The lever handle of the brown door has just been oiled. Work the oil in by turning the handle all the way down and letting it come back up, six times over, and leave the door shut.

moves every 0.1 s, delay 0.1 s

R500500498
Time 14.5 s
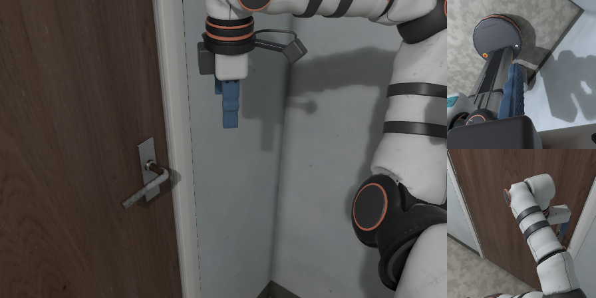C535 R502584387500600500487500599096e568544389

R500497499
R500491499e499493502
R500484498e500484502
R500478498e499479500
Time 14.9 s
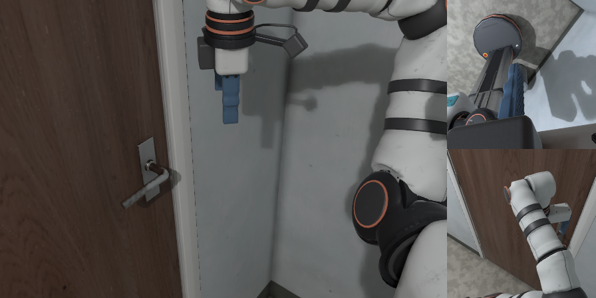C535 R502580387500600500487500599096e568540389

R500475498e499478498
R499476499e499479499
R499480499e499481502
R500481499e500482502
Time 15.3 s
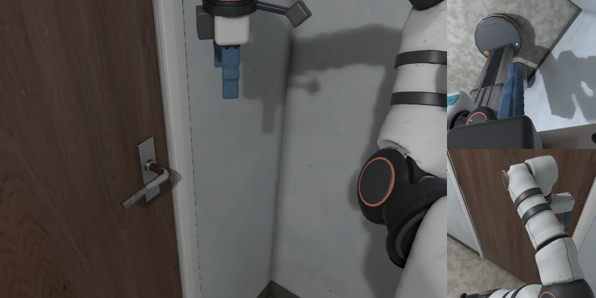C535 R502569387500600500487500599096e568530388

R500480499e500482501
R500481499e500482502
R500482498e500482503
R499485498e500484506
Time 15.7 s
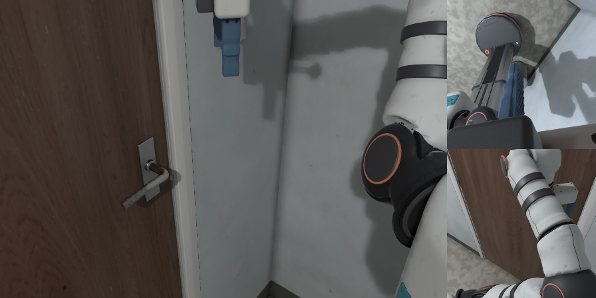C535 R502561387500600500487500599096e568521388

R499491499e500490507
R500498499
hold
hold
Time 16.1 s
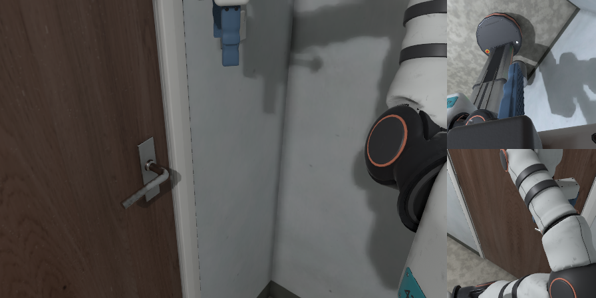C535 R502559387500600500487500599096e568519389

hold
R488513491496497502462
R477527484491493503500
R474531481489492504500
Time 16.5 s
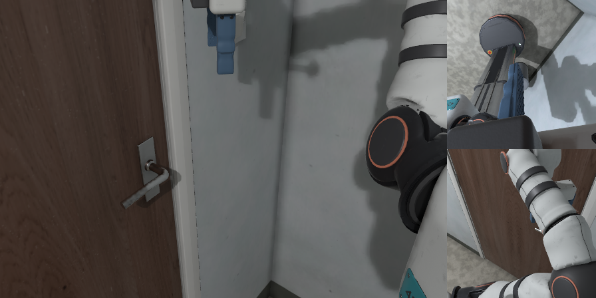C535 R497565383498600493481506598074e565521392

R475530478489494505500
R479528475488494505500
R482525473488494505500
R483523473488496505500
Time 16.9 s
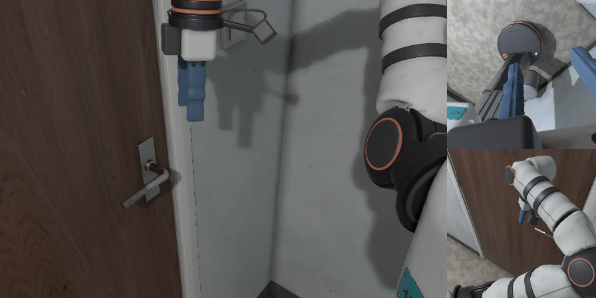C535 R487578374493597475471522593058e558526399

R484521472488496505500
R485520471487497505500
R485519470487498505500
R486516470486498506500
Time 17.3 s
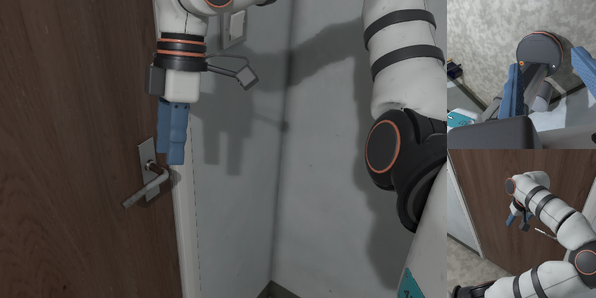C535 R481587362489589456464538585058e552532404

R488513470486499506500
R489511470486500505500e490512506
R489510471487500505500
R490508471487501505500e491521510
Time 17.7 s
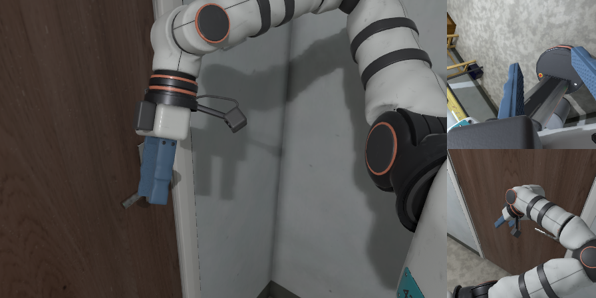C535 R477593350484577438460552575058e548539407

R491506472486501505500
R491504475486502505500e492517507
R491502476486503505500
R491501476486504504500
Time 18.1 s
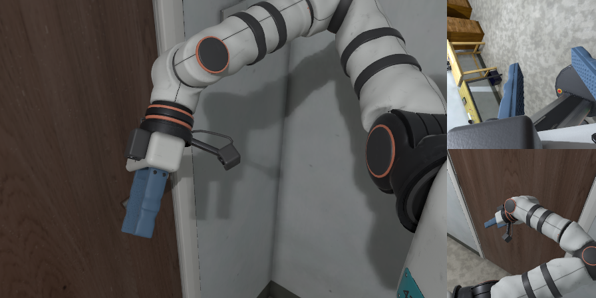C535 R473596339477561424457564564058e544548411

R491500477486505504500
R491498480486505504500
R491497483487506504500
R490496485487507504500
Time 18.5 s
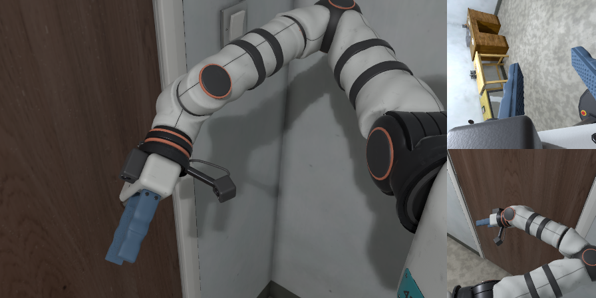C535 R469595330468542415458574553058e542556413

R491496485487507503500
R491495487487507503500
R490495490487508503500
R489495494487509503500
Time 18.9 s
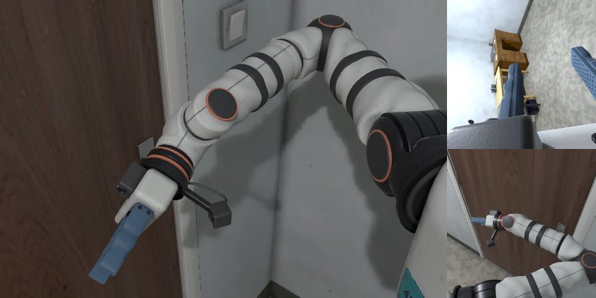C535 R465593326457523412459581541058e541566415

R490495495487509502500
R490495497488510502500
R490495500488511502500
R490495502489511501500
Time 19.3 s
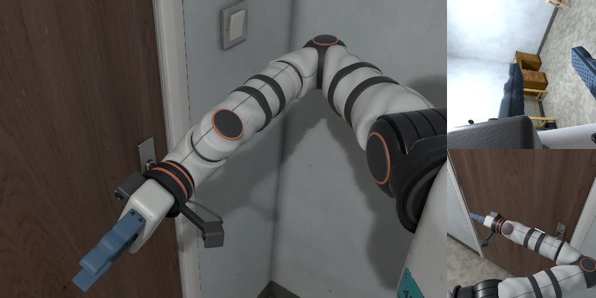C535 R461591325444505417462587531058e541573415

R490496505489511501500
R490498507489512501500
R490498509489512501500
R490499511490512500500
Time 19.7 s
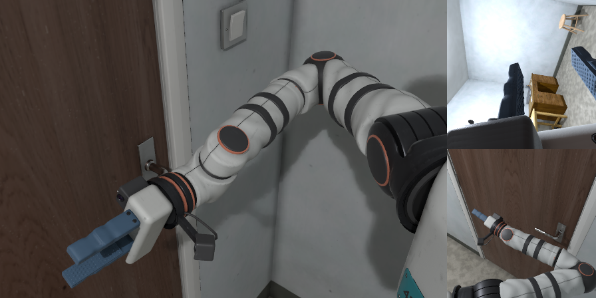C535 R456590329430491429465591522058e542581415

R491501514490513500500
R491502516491514500500
R492503518491514499500
R493505520491514499500
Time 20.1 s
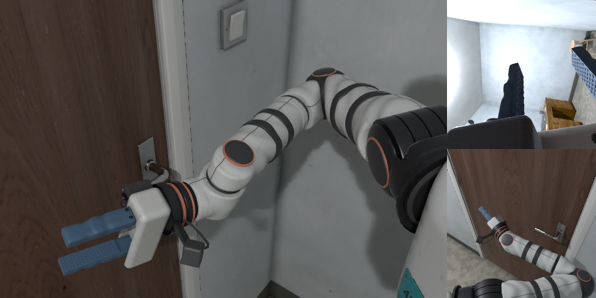C535 R452591337417482447470594515058e544587414

R494506521492514499500
R495507522492515499500
R496509524492516498500
R498511526493516498500
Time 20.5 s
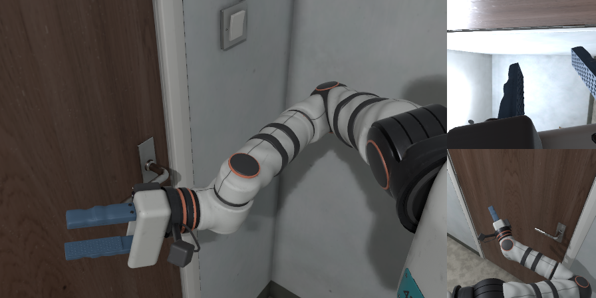C535 R450594348407478470474596510058e547593413

R500513526493516498500
R502514527494516497500
R503515528494516497500
R505516529494517497500
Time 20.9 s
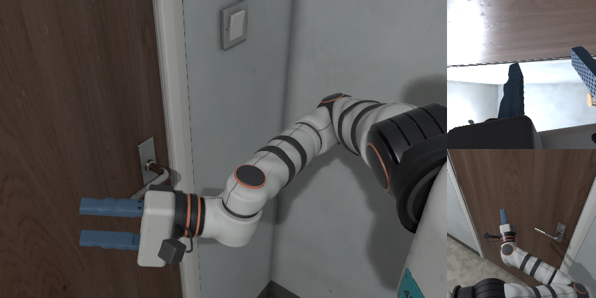C535 R450600361402480495480598506058e551598411

R507517529495517496500
R510518529496517496500
R512518530496517496500
R514519530496517496500
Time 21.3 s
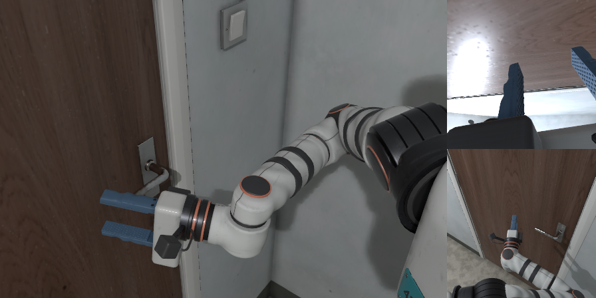C535 R455609374403487521487599503058e555601410

R516520530497518496500
R519520529497518495500
R521521528497518495500
R523520527498518495500
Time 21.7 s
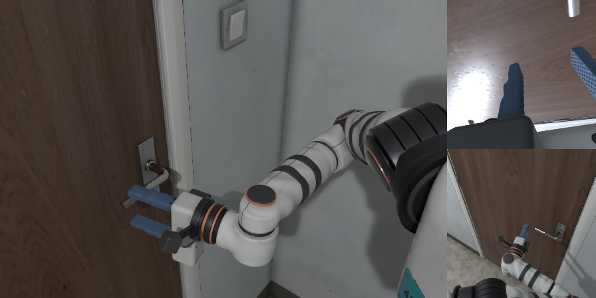C535 R463618388412495547495600501058e559604408

R523519525499517495500
R515511515499511497500
hold
hold
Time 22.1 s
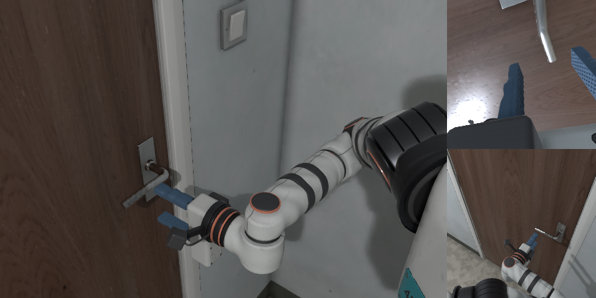C535 R470623395421500561500600500058e562606407

hold
hold
hold
R499500498
hold
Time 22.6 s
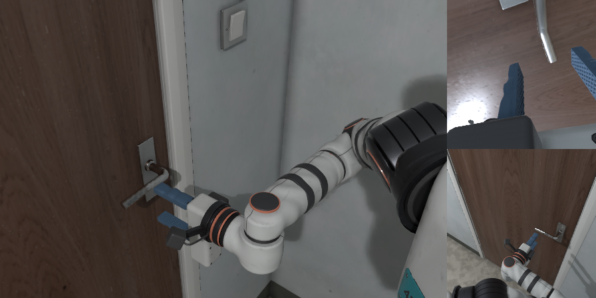C535 R469623395421500561500600500058e562607406

hold
R500500498
hold
R498501498501500500500
R491506498502500499500
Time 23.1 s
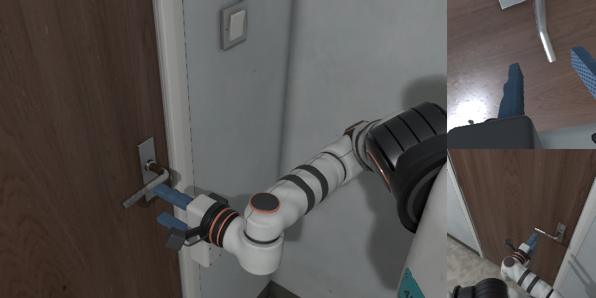C535 R469623395421500561500600500058e563608405

R485512498504500497503
R483512502505500496500
R483510508505499496495
R483508512505499496500
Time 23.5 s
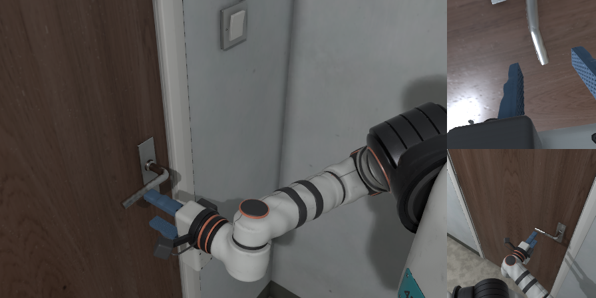C535 R463627396421500561504600506061e563616399

R483506514504499496489
R484504513503500498500
R484503511501500499497
R486503509
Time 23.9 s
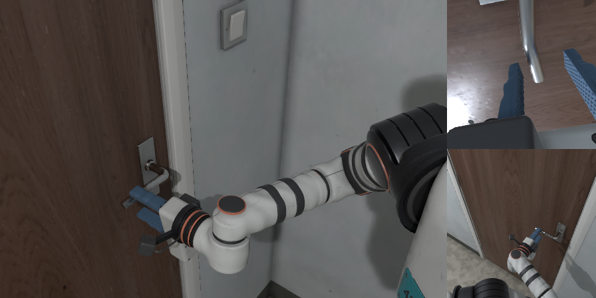C535 R455630403421499561508599512046e558616399

R488502509500500500496
R491502507
R493502504
R496502502
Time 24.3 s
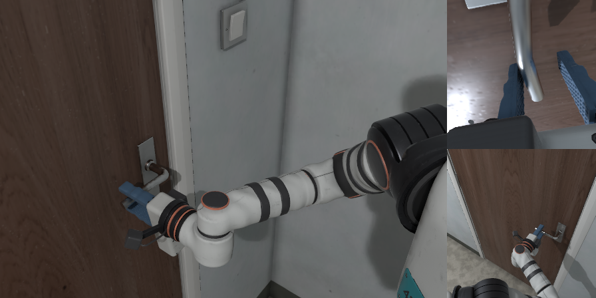C535 R450631407421499561508599512043e555617398

R498500501
hold
hold
hold
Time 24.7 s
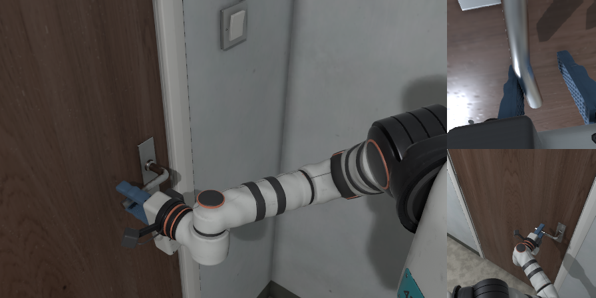C535 R449632407421499561508599512043e555617399

hold
hold
R501499499
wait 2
R500502499500500500486
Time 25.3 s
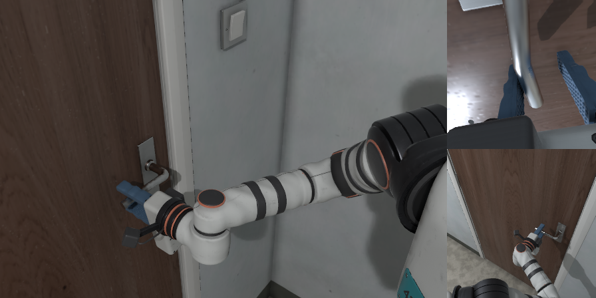C535 R450632407421499561508599512043e555617399

R500504499500500500460
R501503499500500500460
R501501499500500500476
hold
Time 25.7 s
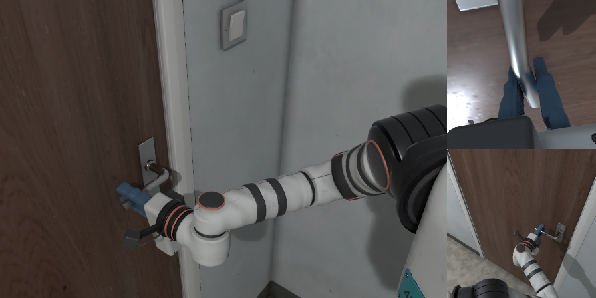C535 R450632407421499561508599512016e555617398

hold
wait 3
R500504500501500498500
R500507500504500496500
R500509500506500495500
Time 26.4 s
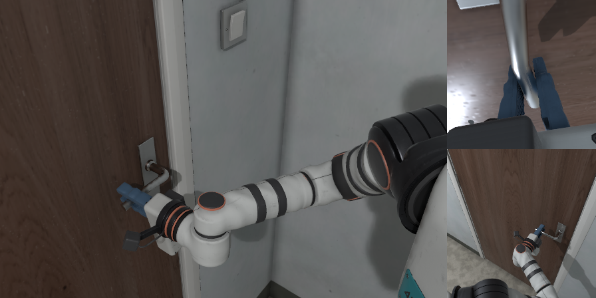C535 R450633407420499561512598517015e555618398

R501509500507500495500
R501510500507500494500
R502510500507500494500
R502510500507500494500
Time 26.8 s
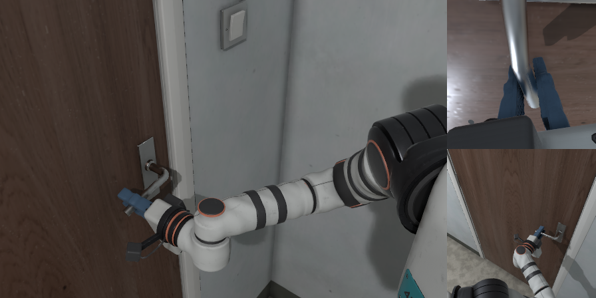C535 R450637407420499560521593529015e556620395

R502509501506500495500
R502508501505500496500
R502507501504500496500
R501505501502500498500
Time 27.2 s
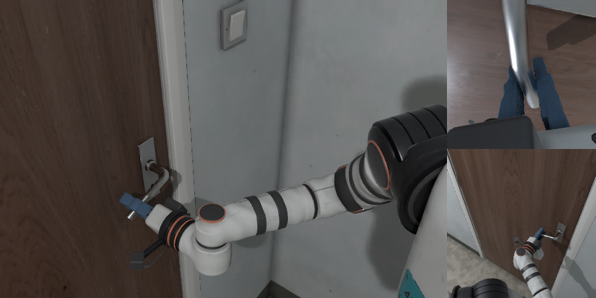C535 R450640408420499560528588538015e557621394

hold
R501502500
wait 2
R501504501501500499500
R502507501504500497500
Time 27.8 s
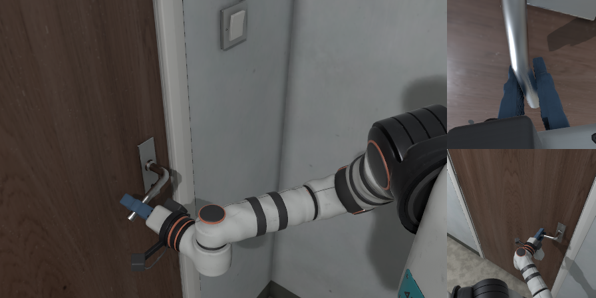C535 R450640408420500560529587539015e557622394

hold
R501503501500501500500
hold
hold
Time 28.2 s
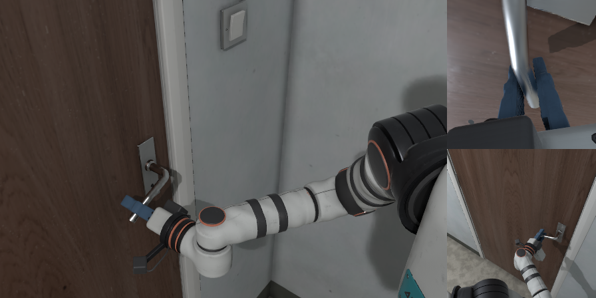C535 R450641408420500560532584543015e557622393

R502505501502500499500
R502507502504500497500
hold
R501503501500501500500
hold
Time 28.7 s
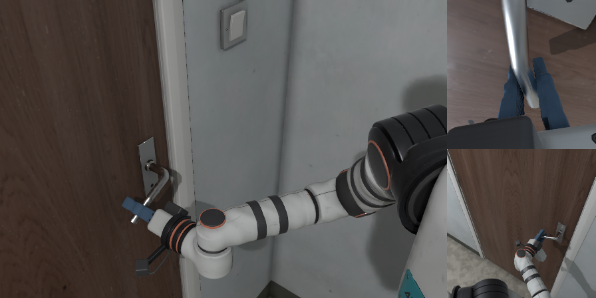C535 R451642409420499560535581547015e558623392

hold
R502504501501500499500
R502506502504500497500
hold
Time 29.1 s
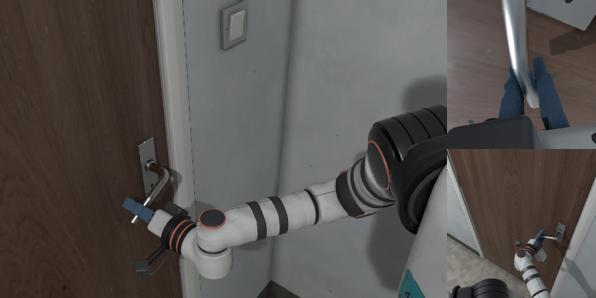C535 R451643409420499560537579549015e558623392

hold
hold
R502505501502500498500
R503507502504500496500
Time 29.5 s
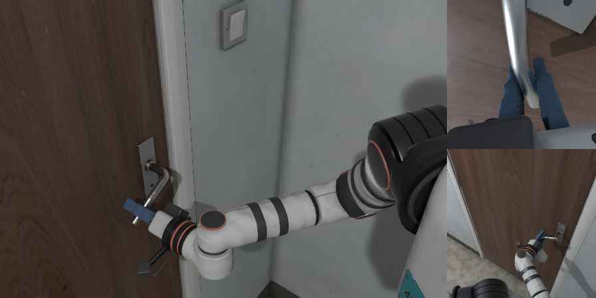C535 R451644409420499560539576552015e558623392

hold
R501503501500501500500
hold
hold
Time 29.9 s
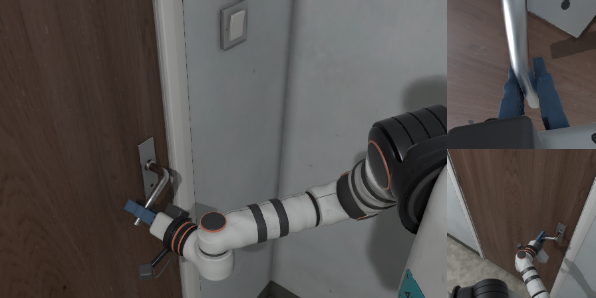C535 R451645410420499560541574554015e558623392

R502505501502500498500
R503506502504500497500
R502505501502500498500
R502503500
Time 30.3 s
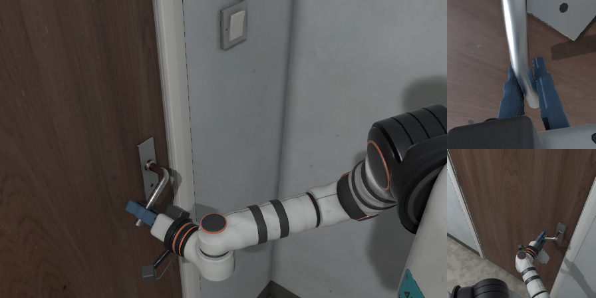C535 R452646410420499560543570558015e558623391

hold
hold
R502505502502500498500
R503506503504500496500
hold
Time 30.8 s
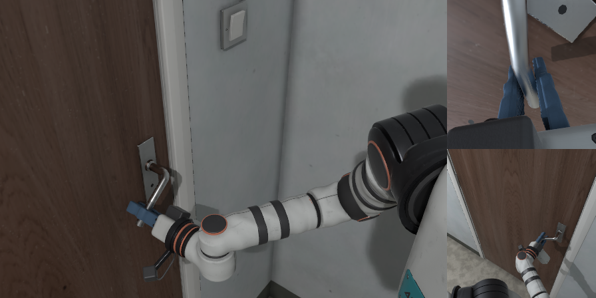C535 R452647410420499560545567560015e559623391

hold
R502505502501500499500
R503506502
hold
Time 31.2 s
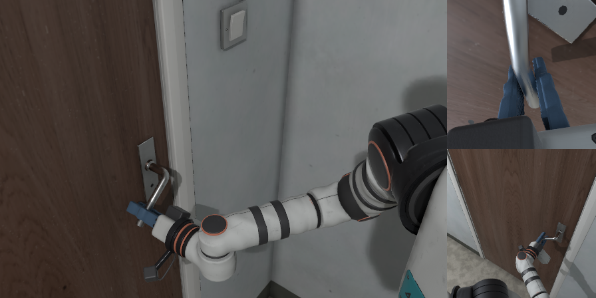C535 R452647410420499560544566560015e559623391

R503506503
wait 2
R502504502498501500500
R500501500495501503500
R499497498491500506500
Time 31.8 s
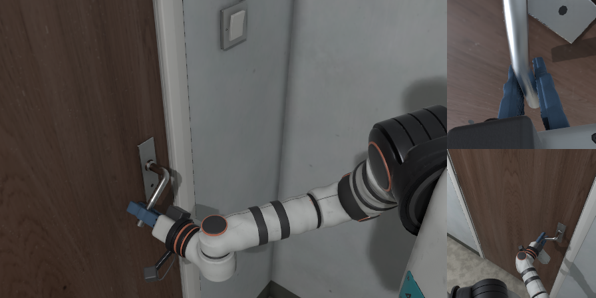C535 R452647410420499561544567559015e558623391

R498493496487500509500
R498490495485500511500
R498489496485500511500
R498489497485500511500
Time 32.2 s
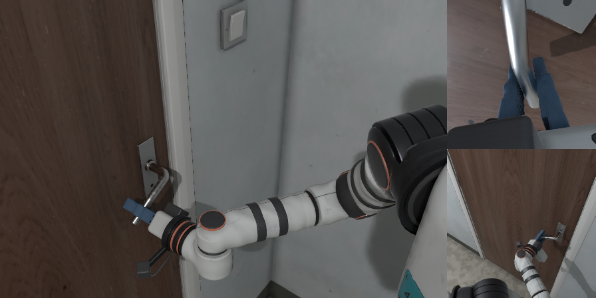C535 R451642409421499561534582546015e557622393

R498488497485500511500
R499487498485500511500
R500487498486499511500
R500489499488499510500
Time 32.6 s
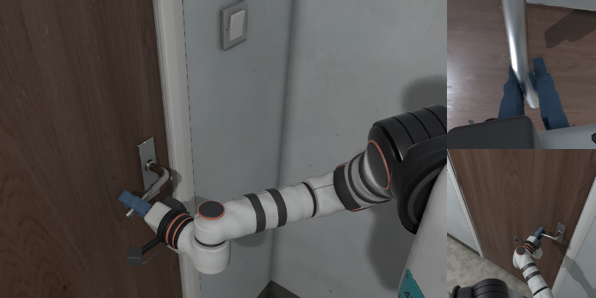C535 R450636407421500561520595526015e556619396

R500490500490500508500
R501492500492500507500
R501494500494500505500
hold
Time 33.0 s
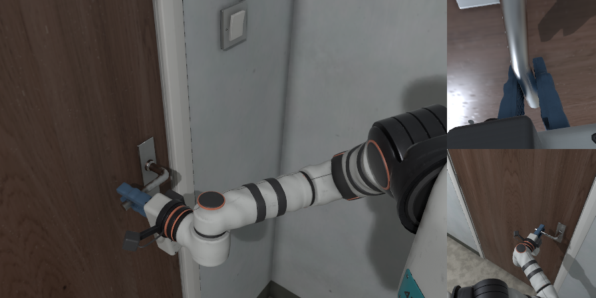C535 R450632407421500561509599512015e555617399

R501499500499500501500
hold
hold
R501502500502500499500
R501505499505500497500
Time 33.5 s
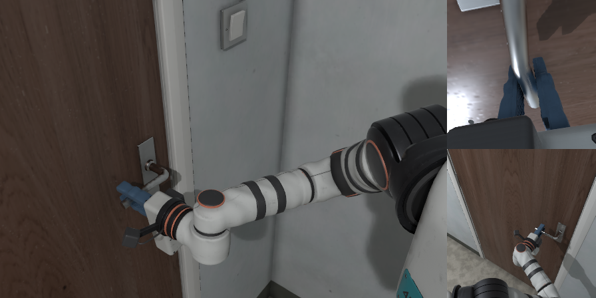C535 R449632407420500561508599511015e555617399

R501509499508500494500
R501511500510500492500
R501514500512500490500
R502515501514500490500
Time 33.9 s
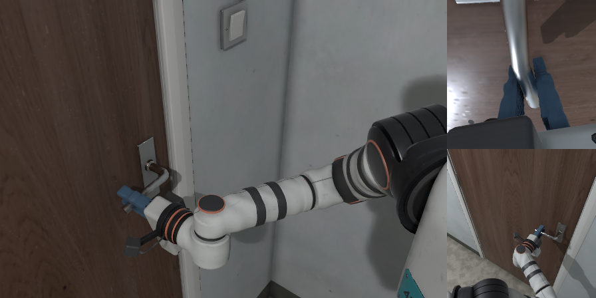C535 R450636407420500560519595525015e556620396

R503516502514500490500
R503515503513501490500
R504515504512501490500
R505515505512501490500
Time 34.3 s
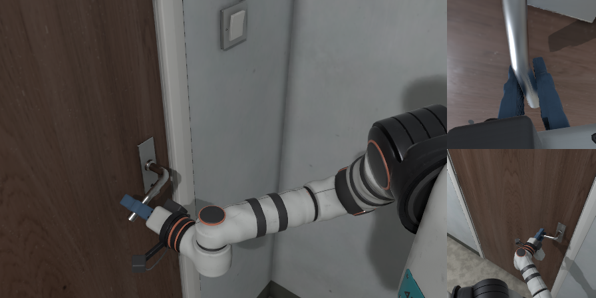C535 R450642408420499560533583545015e558623392

R505513505511501491500
R504511505509501493500
R504509504507500495500
R504507503504500496500
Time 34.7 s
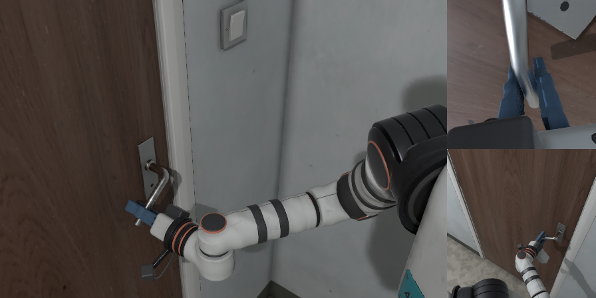C535 R452646410420499560543569558015e559623391

R502505503502501498500
hold
hold
R501502501498500501500
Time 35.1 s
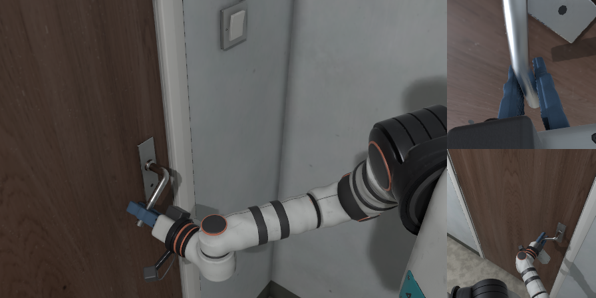C535 R452647410420499560545566560015e558623391

R501500499495500503500
R499496497491500507500
R498493496488500509500
R498490496486500510500
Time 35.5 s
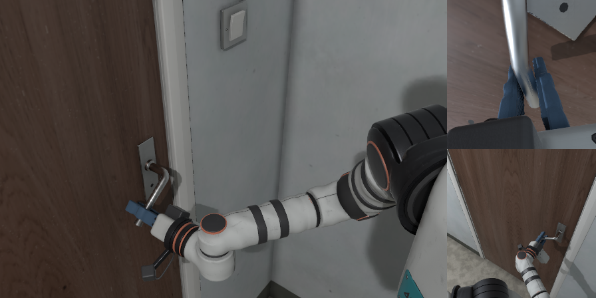C535 R451645410420499560540574554015e558623392

R498489496485500511500
R498488497485500511500
R499488498485500511500
R499487498485500511500
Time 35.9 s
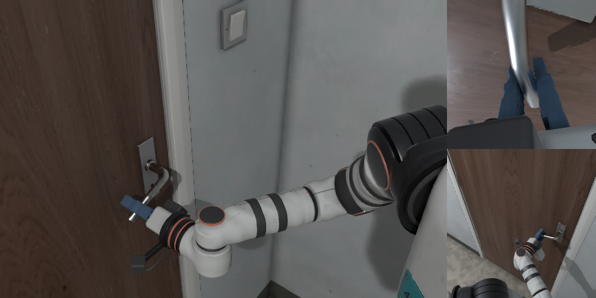C535 R450639408420500561527589536015e557621394

R500487499486500511500
R500488500488500510500
R501490500490500508500
R501492500492500506500
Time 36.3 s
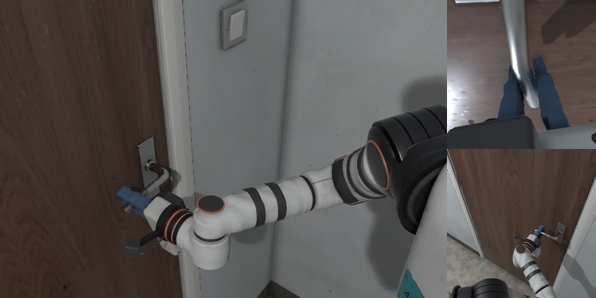C535 R449634407421500561513598517015e555618398

R501495500495500504500
R501497500497500502500
R501499500499500501500
hold
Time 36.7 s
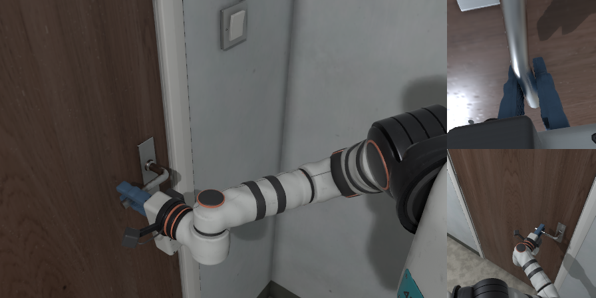C535 R449632407421500561508599511015e555616399

hold
R501502500502500499500
R501505500505500497500
R501508500508500494500
R501512500511500492500
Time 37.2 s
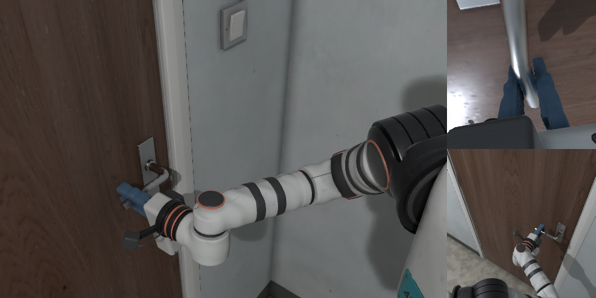C535 R449633407421500561512598516015e555618398

R502514501513500490500
R502515502513500490500
R503515502513500490500
R504515503513500490500
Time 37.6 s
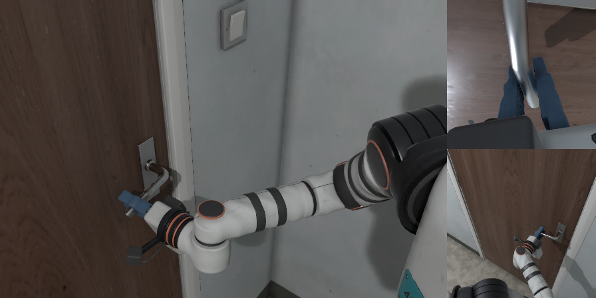C535 R450639408420499560526590536015e557622394

R504515504513500490500
R505514505512501490500
R505513506511501491500
R505512505509501493500
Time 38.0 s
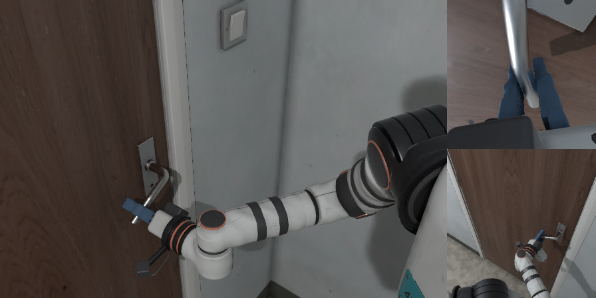C535 R451644409420499560539575553015e558623392

R505510504507500495500
R504508504505500496500
hold
hold
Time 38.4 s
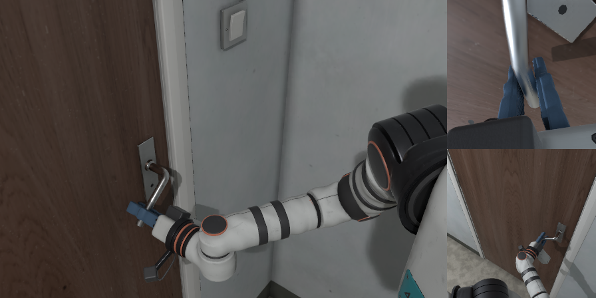C535 R452647410420499560544567560015e559623391

R501503501498501501500
R501500500495501503500
R500496498491500506500
R498493497488500509500
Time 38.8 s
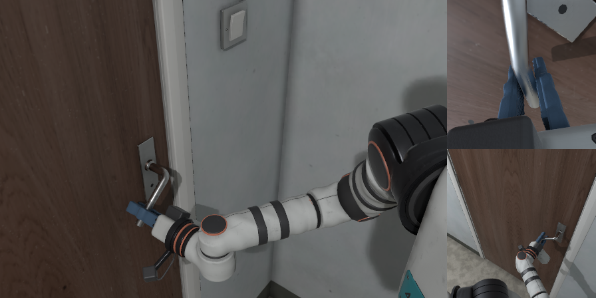C535 R452646410420499560543570557015e558623392

R498490496486500511500
R498489496485500511500
R499488497485500511500
R499488497485500511500
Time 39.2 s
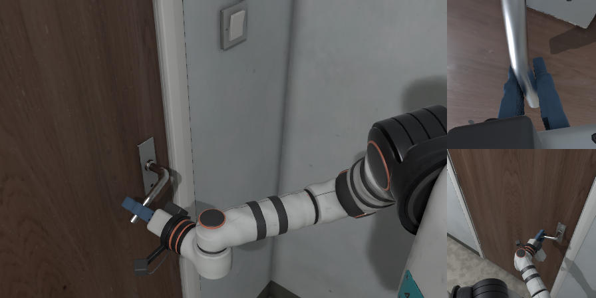C535 R450641408420499561531586541015e557622394

R500487498485500511500
R500487499486500511500
R501488500488500510500
R501490500490500508500
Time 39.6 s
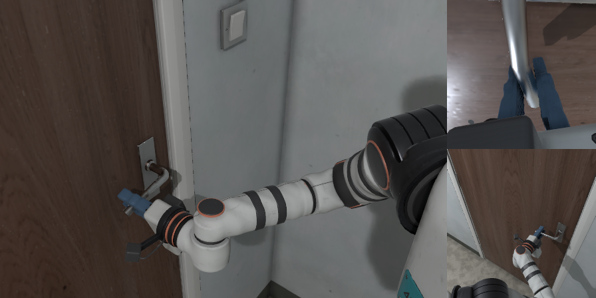C535 R450635407421500561516596521015e556619397

R501492501492500506500
R501494501494500505500
hold
hold
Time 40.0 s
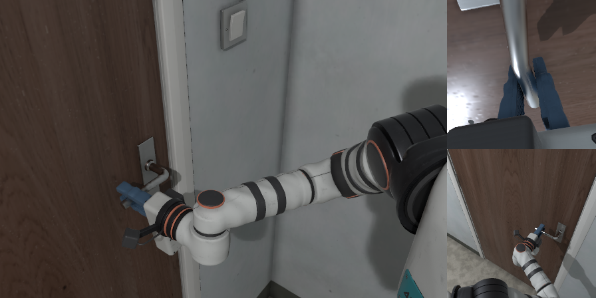C535 R449632407421500561508599511015e555617399

R501502500502500499500
R501505500505500497500
R501509500508500494500
R501512500511500492500
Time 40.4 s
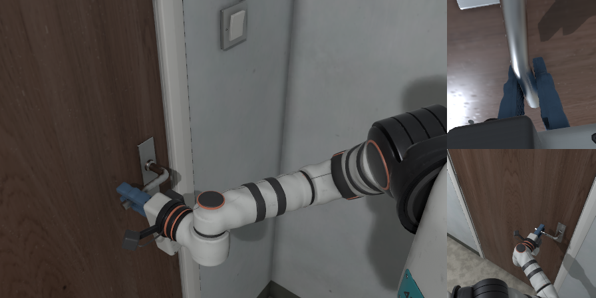C535 R449633407421500561512598516015e555618397

R502514501512500490500
R502515502513500490500
R503516503514500489500
R504514503513500490500
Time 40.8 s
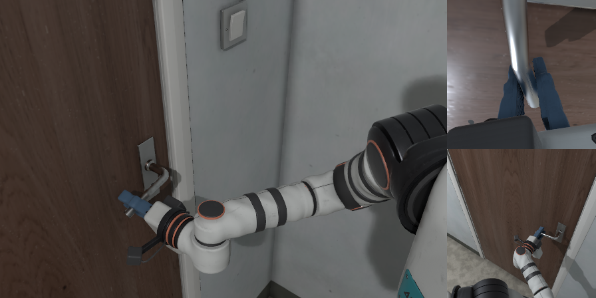C535 R450639408420499560526590536015e557622394

R504515504513500490500
R505514505512501490500
R504512505510501492500
R504511505509501493500
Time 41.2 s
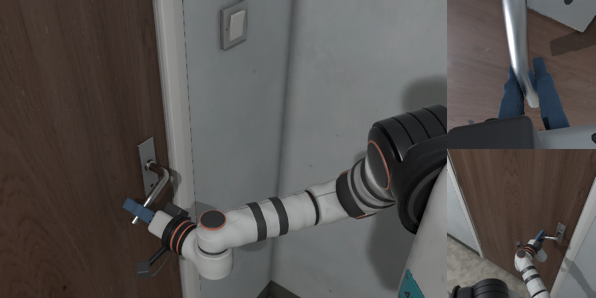C535 R451644409420499560539575553015e558623392

R505509504507500494500
R504508504505500496500
hold
hold
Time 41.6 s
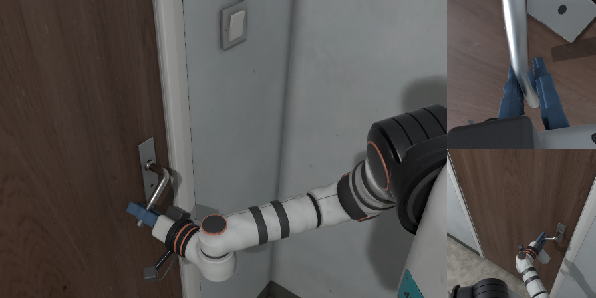C535 R452647410420499560544567560015e559623391

R501502501498501501500
R500500500495501503500
R499496497491500506500
R498492496488500509500
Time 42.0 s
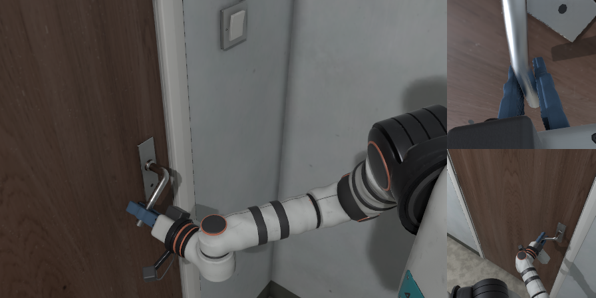C535 R452646410420499561543570557015e558623392

R498490496486500511500
R498489496485500511500
R499488497485500511500
R499487497485500511500
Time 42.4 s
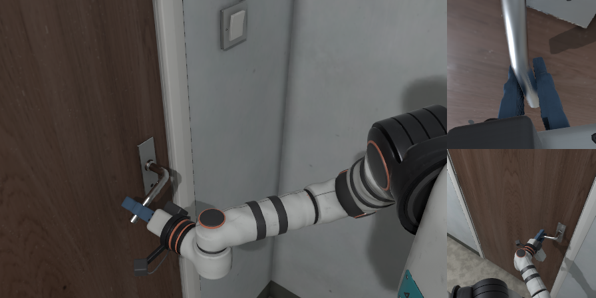C535 R450641408421499561531586541015e557622394

R500488498486500511500
R500487499486500511500
R500488500488500510500
R501491501490500508500
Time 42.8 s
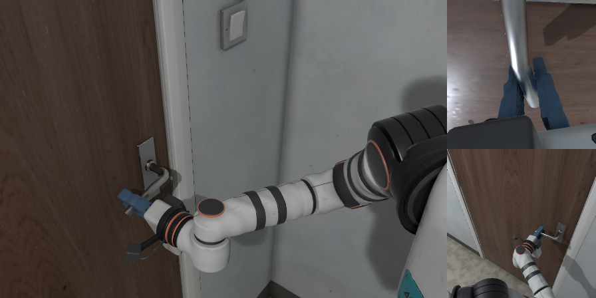C535 R450635407421500561516597521015e555619397

R501493501492500506500
R501494501494500505500
hold
hold
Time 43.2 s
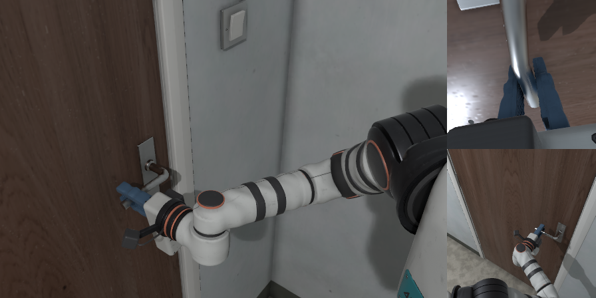C535 R449632407421500561508599511016e555617399

R501502500502500499500
R501505500505500497500
R501509500508500494500
R501512500511500492500
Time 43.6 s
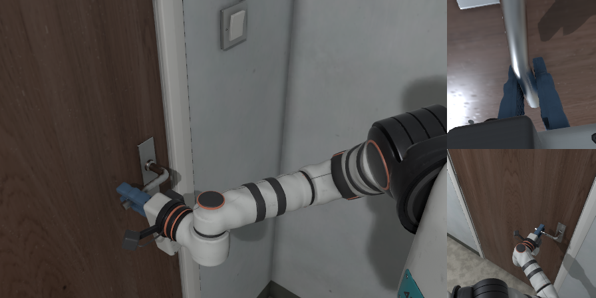C535 R449633407421500561512598516015e555618397

R502514501513500490500
R503515502513500490500
R503515503513500490500
R504515504513500490500
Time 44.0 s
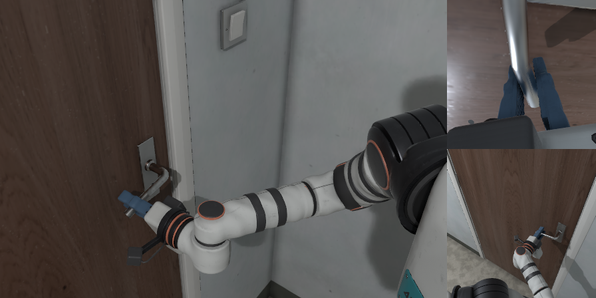C535 R450639408420499560526590536015e557622394

R504516505513500490500
R505515505512501490500
R505513505510501491500
R504512505509501493500
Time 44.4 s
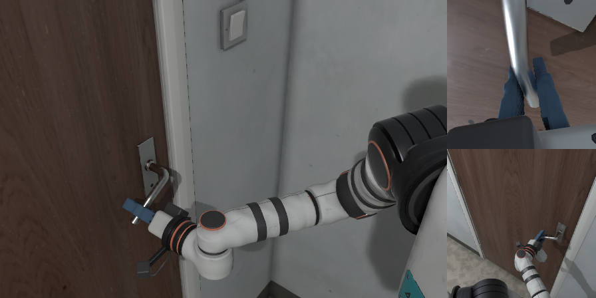C535 R451645409420499560540575553015e558623392

R504509504507500495500
R504507503504500496500
hold
R502505503501501499500
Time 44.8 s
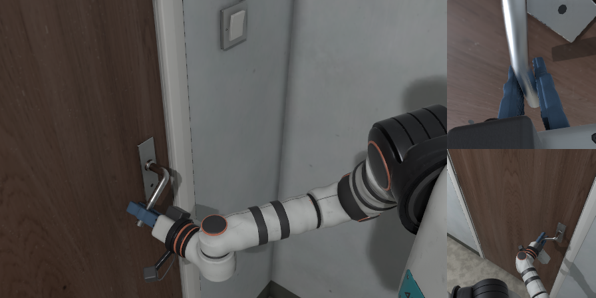C535 R452647410420499560544567560015e559623391

hold
hold
R501503501498501501500
R500500500495501503500
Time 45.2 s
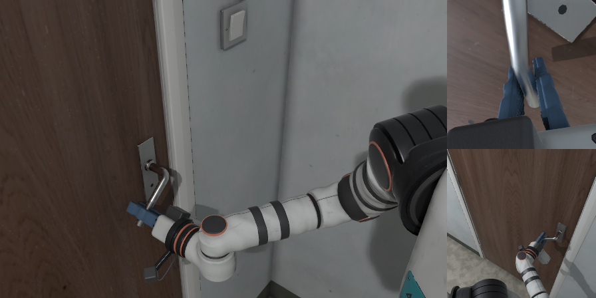C535 R452647410420499560544567560015e558624391

R499496497491500507500
R498493496488500509500
R498490496486500511500
R498489496485500511500
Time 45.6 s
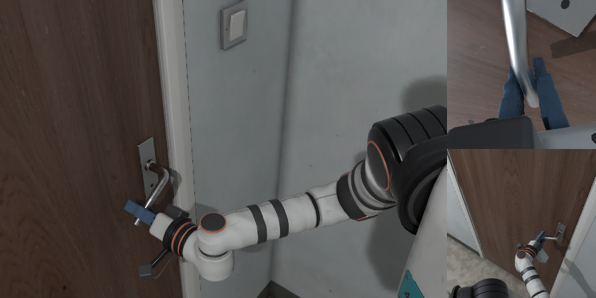C535 R451644409420499561538578550015e558623392

R499488497485500511500
R499488498485500511500
R500487499485500511500
R500487499486500511500
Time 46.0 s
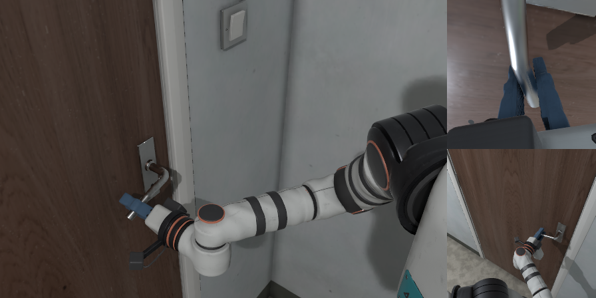C535 R450638407421500561523592531015e556620395

R501489499488499510500
R502491500490499508500
R501493501492500506500
R501495501494500505500
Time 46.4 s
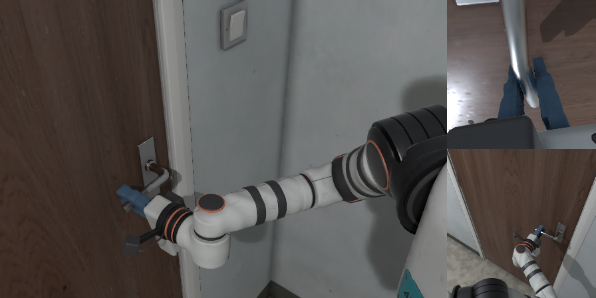C535 R449633407420500561511598515015e555617398

hold
R501499500499500501500
hold
R502500500
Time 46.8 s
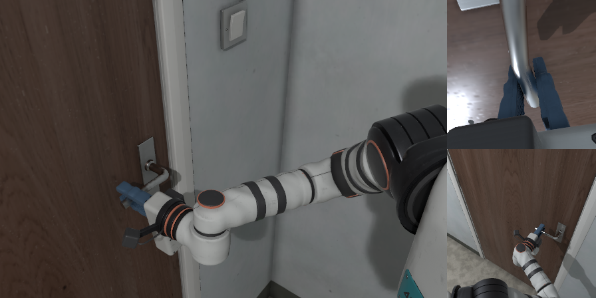C535 R449632407420500561508599511015e555617399

hold
hold
R501502500502500499500
R501505500505500497500
R501509500508500494500
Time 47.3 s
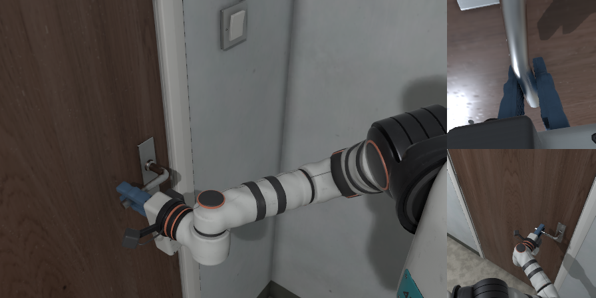C535 R449632407420500561510599513015e555617398

R502512500510500492500
R502515501512500490500
R503516502513500490500
R503516503513501490500
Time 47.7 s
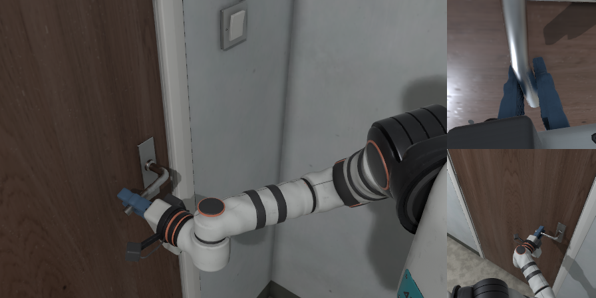C535 R450638407420499560523592531015e557621395

R504516504513501490500
R504515505513501490500
R505515505512501490500
R505512505510500492500
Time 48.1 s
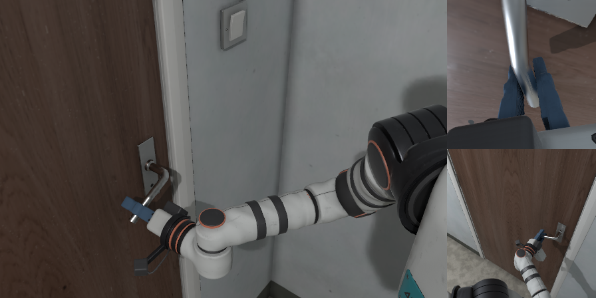C535 R451644409420499560537578550015e558623392

R505511505509500493500
R504509505507501495500
R503507504504501497500
R502505503502500499500
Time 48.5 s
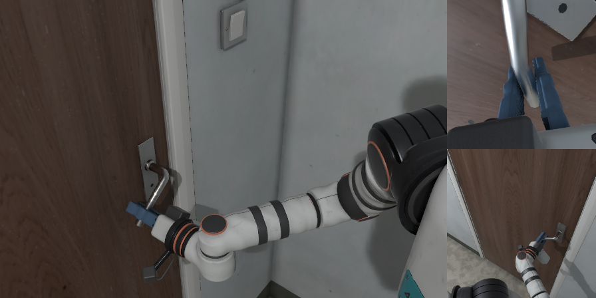C535 R452647410420499560544567560015e558624391

hold
hold
R502503502498501500500
R500501500495501503500
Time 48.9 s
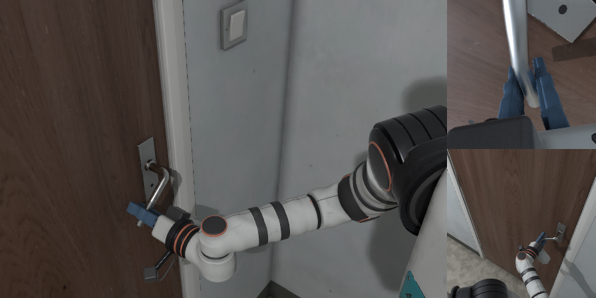C535 R452647410420499560544567560015e559624391

R499496498490500506500
R498492497487500509500
R498491496486500510500
R498489497485500511500
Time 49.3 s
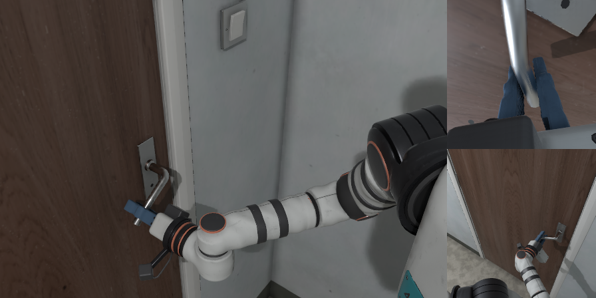C535 R451644409420499561537578550015e558623392

R499488497485500511500
R499488498485500511500
R500487499485500511500
R500488499486500511500
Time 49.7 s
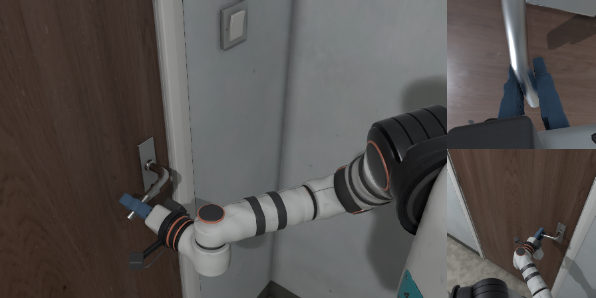C535 R450638407421500561523592531015e556620395

R501489500488500510500
R501490501490500509500
R502493501492500506500
R502494501494500505500
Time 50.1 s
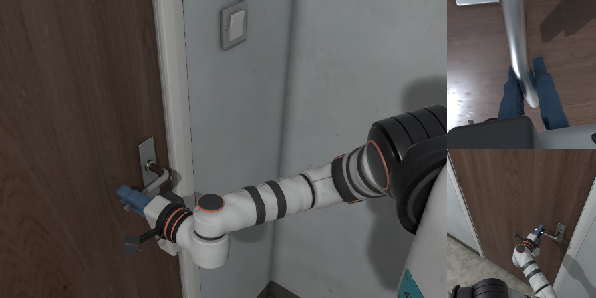C535 R449633407421500561511598514015e555617398

hold
hold
R502500501499500501523
hold
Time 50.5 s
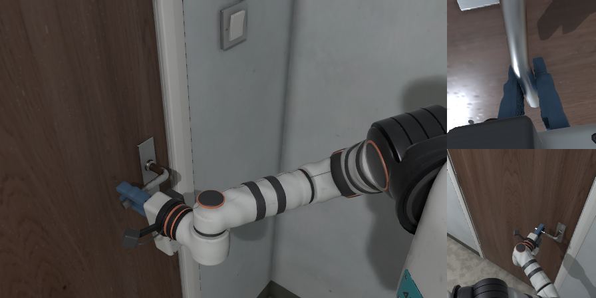C535 R449632407421500561508599511015e555616399

hold
hold
R501499499500500500529
R501498498
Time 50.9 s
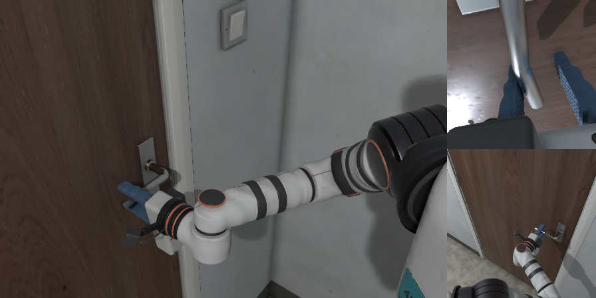C535 R450632408421500561508599510064e555616399

R503496496500500500532
R508496492
R513496488
R518497484
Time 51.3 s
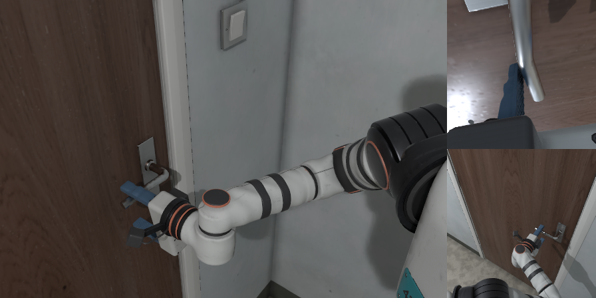C535 R453630405421500561508599510096e557615400

R521497482
R522497482
R522498482
R519499484
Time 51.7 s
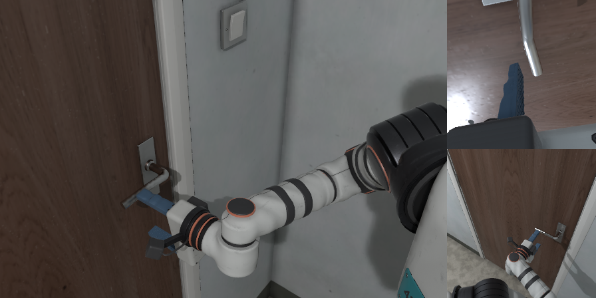C535 R463629397421501561508599510096e564616399

R515499488
R509500492
R504500495
R502500497
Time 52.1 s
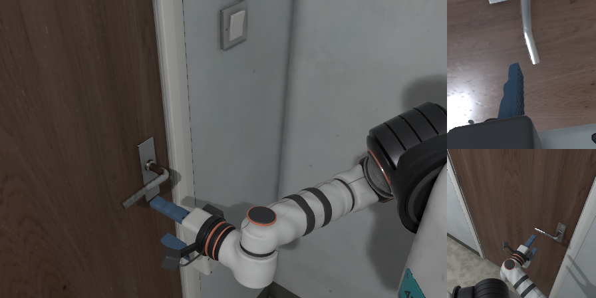C535 R468629394421500561508599510096e568618396

hold
hold
hold
hold
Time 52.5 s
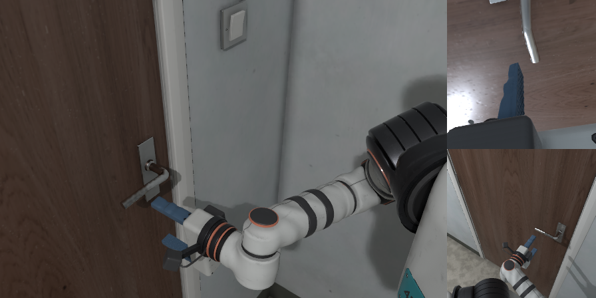C535 R468629393421500561508599510096e569618396

hold
hold
hold
hold
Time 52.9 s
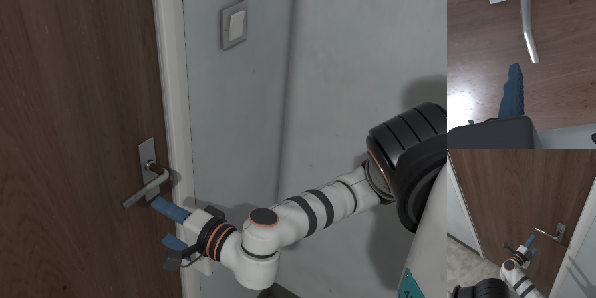C535 R468629393421500561508599510096e569618396

hold
hold
hold
hold
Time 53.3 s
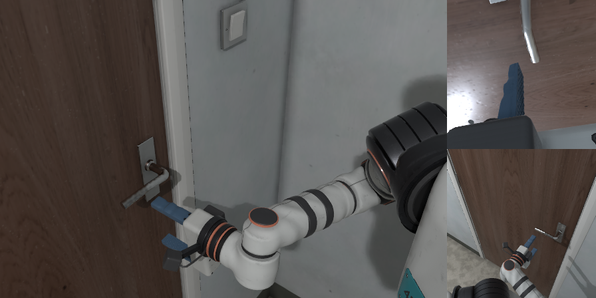C535 R468629393421500561508599510096e569618396

done
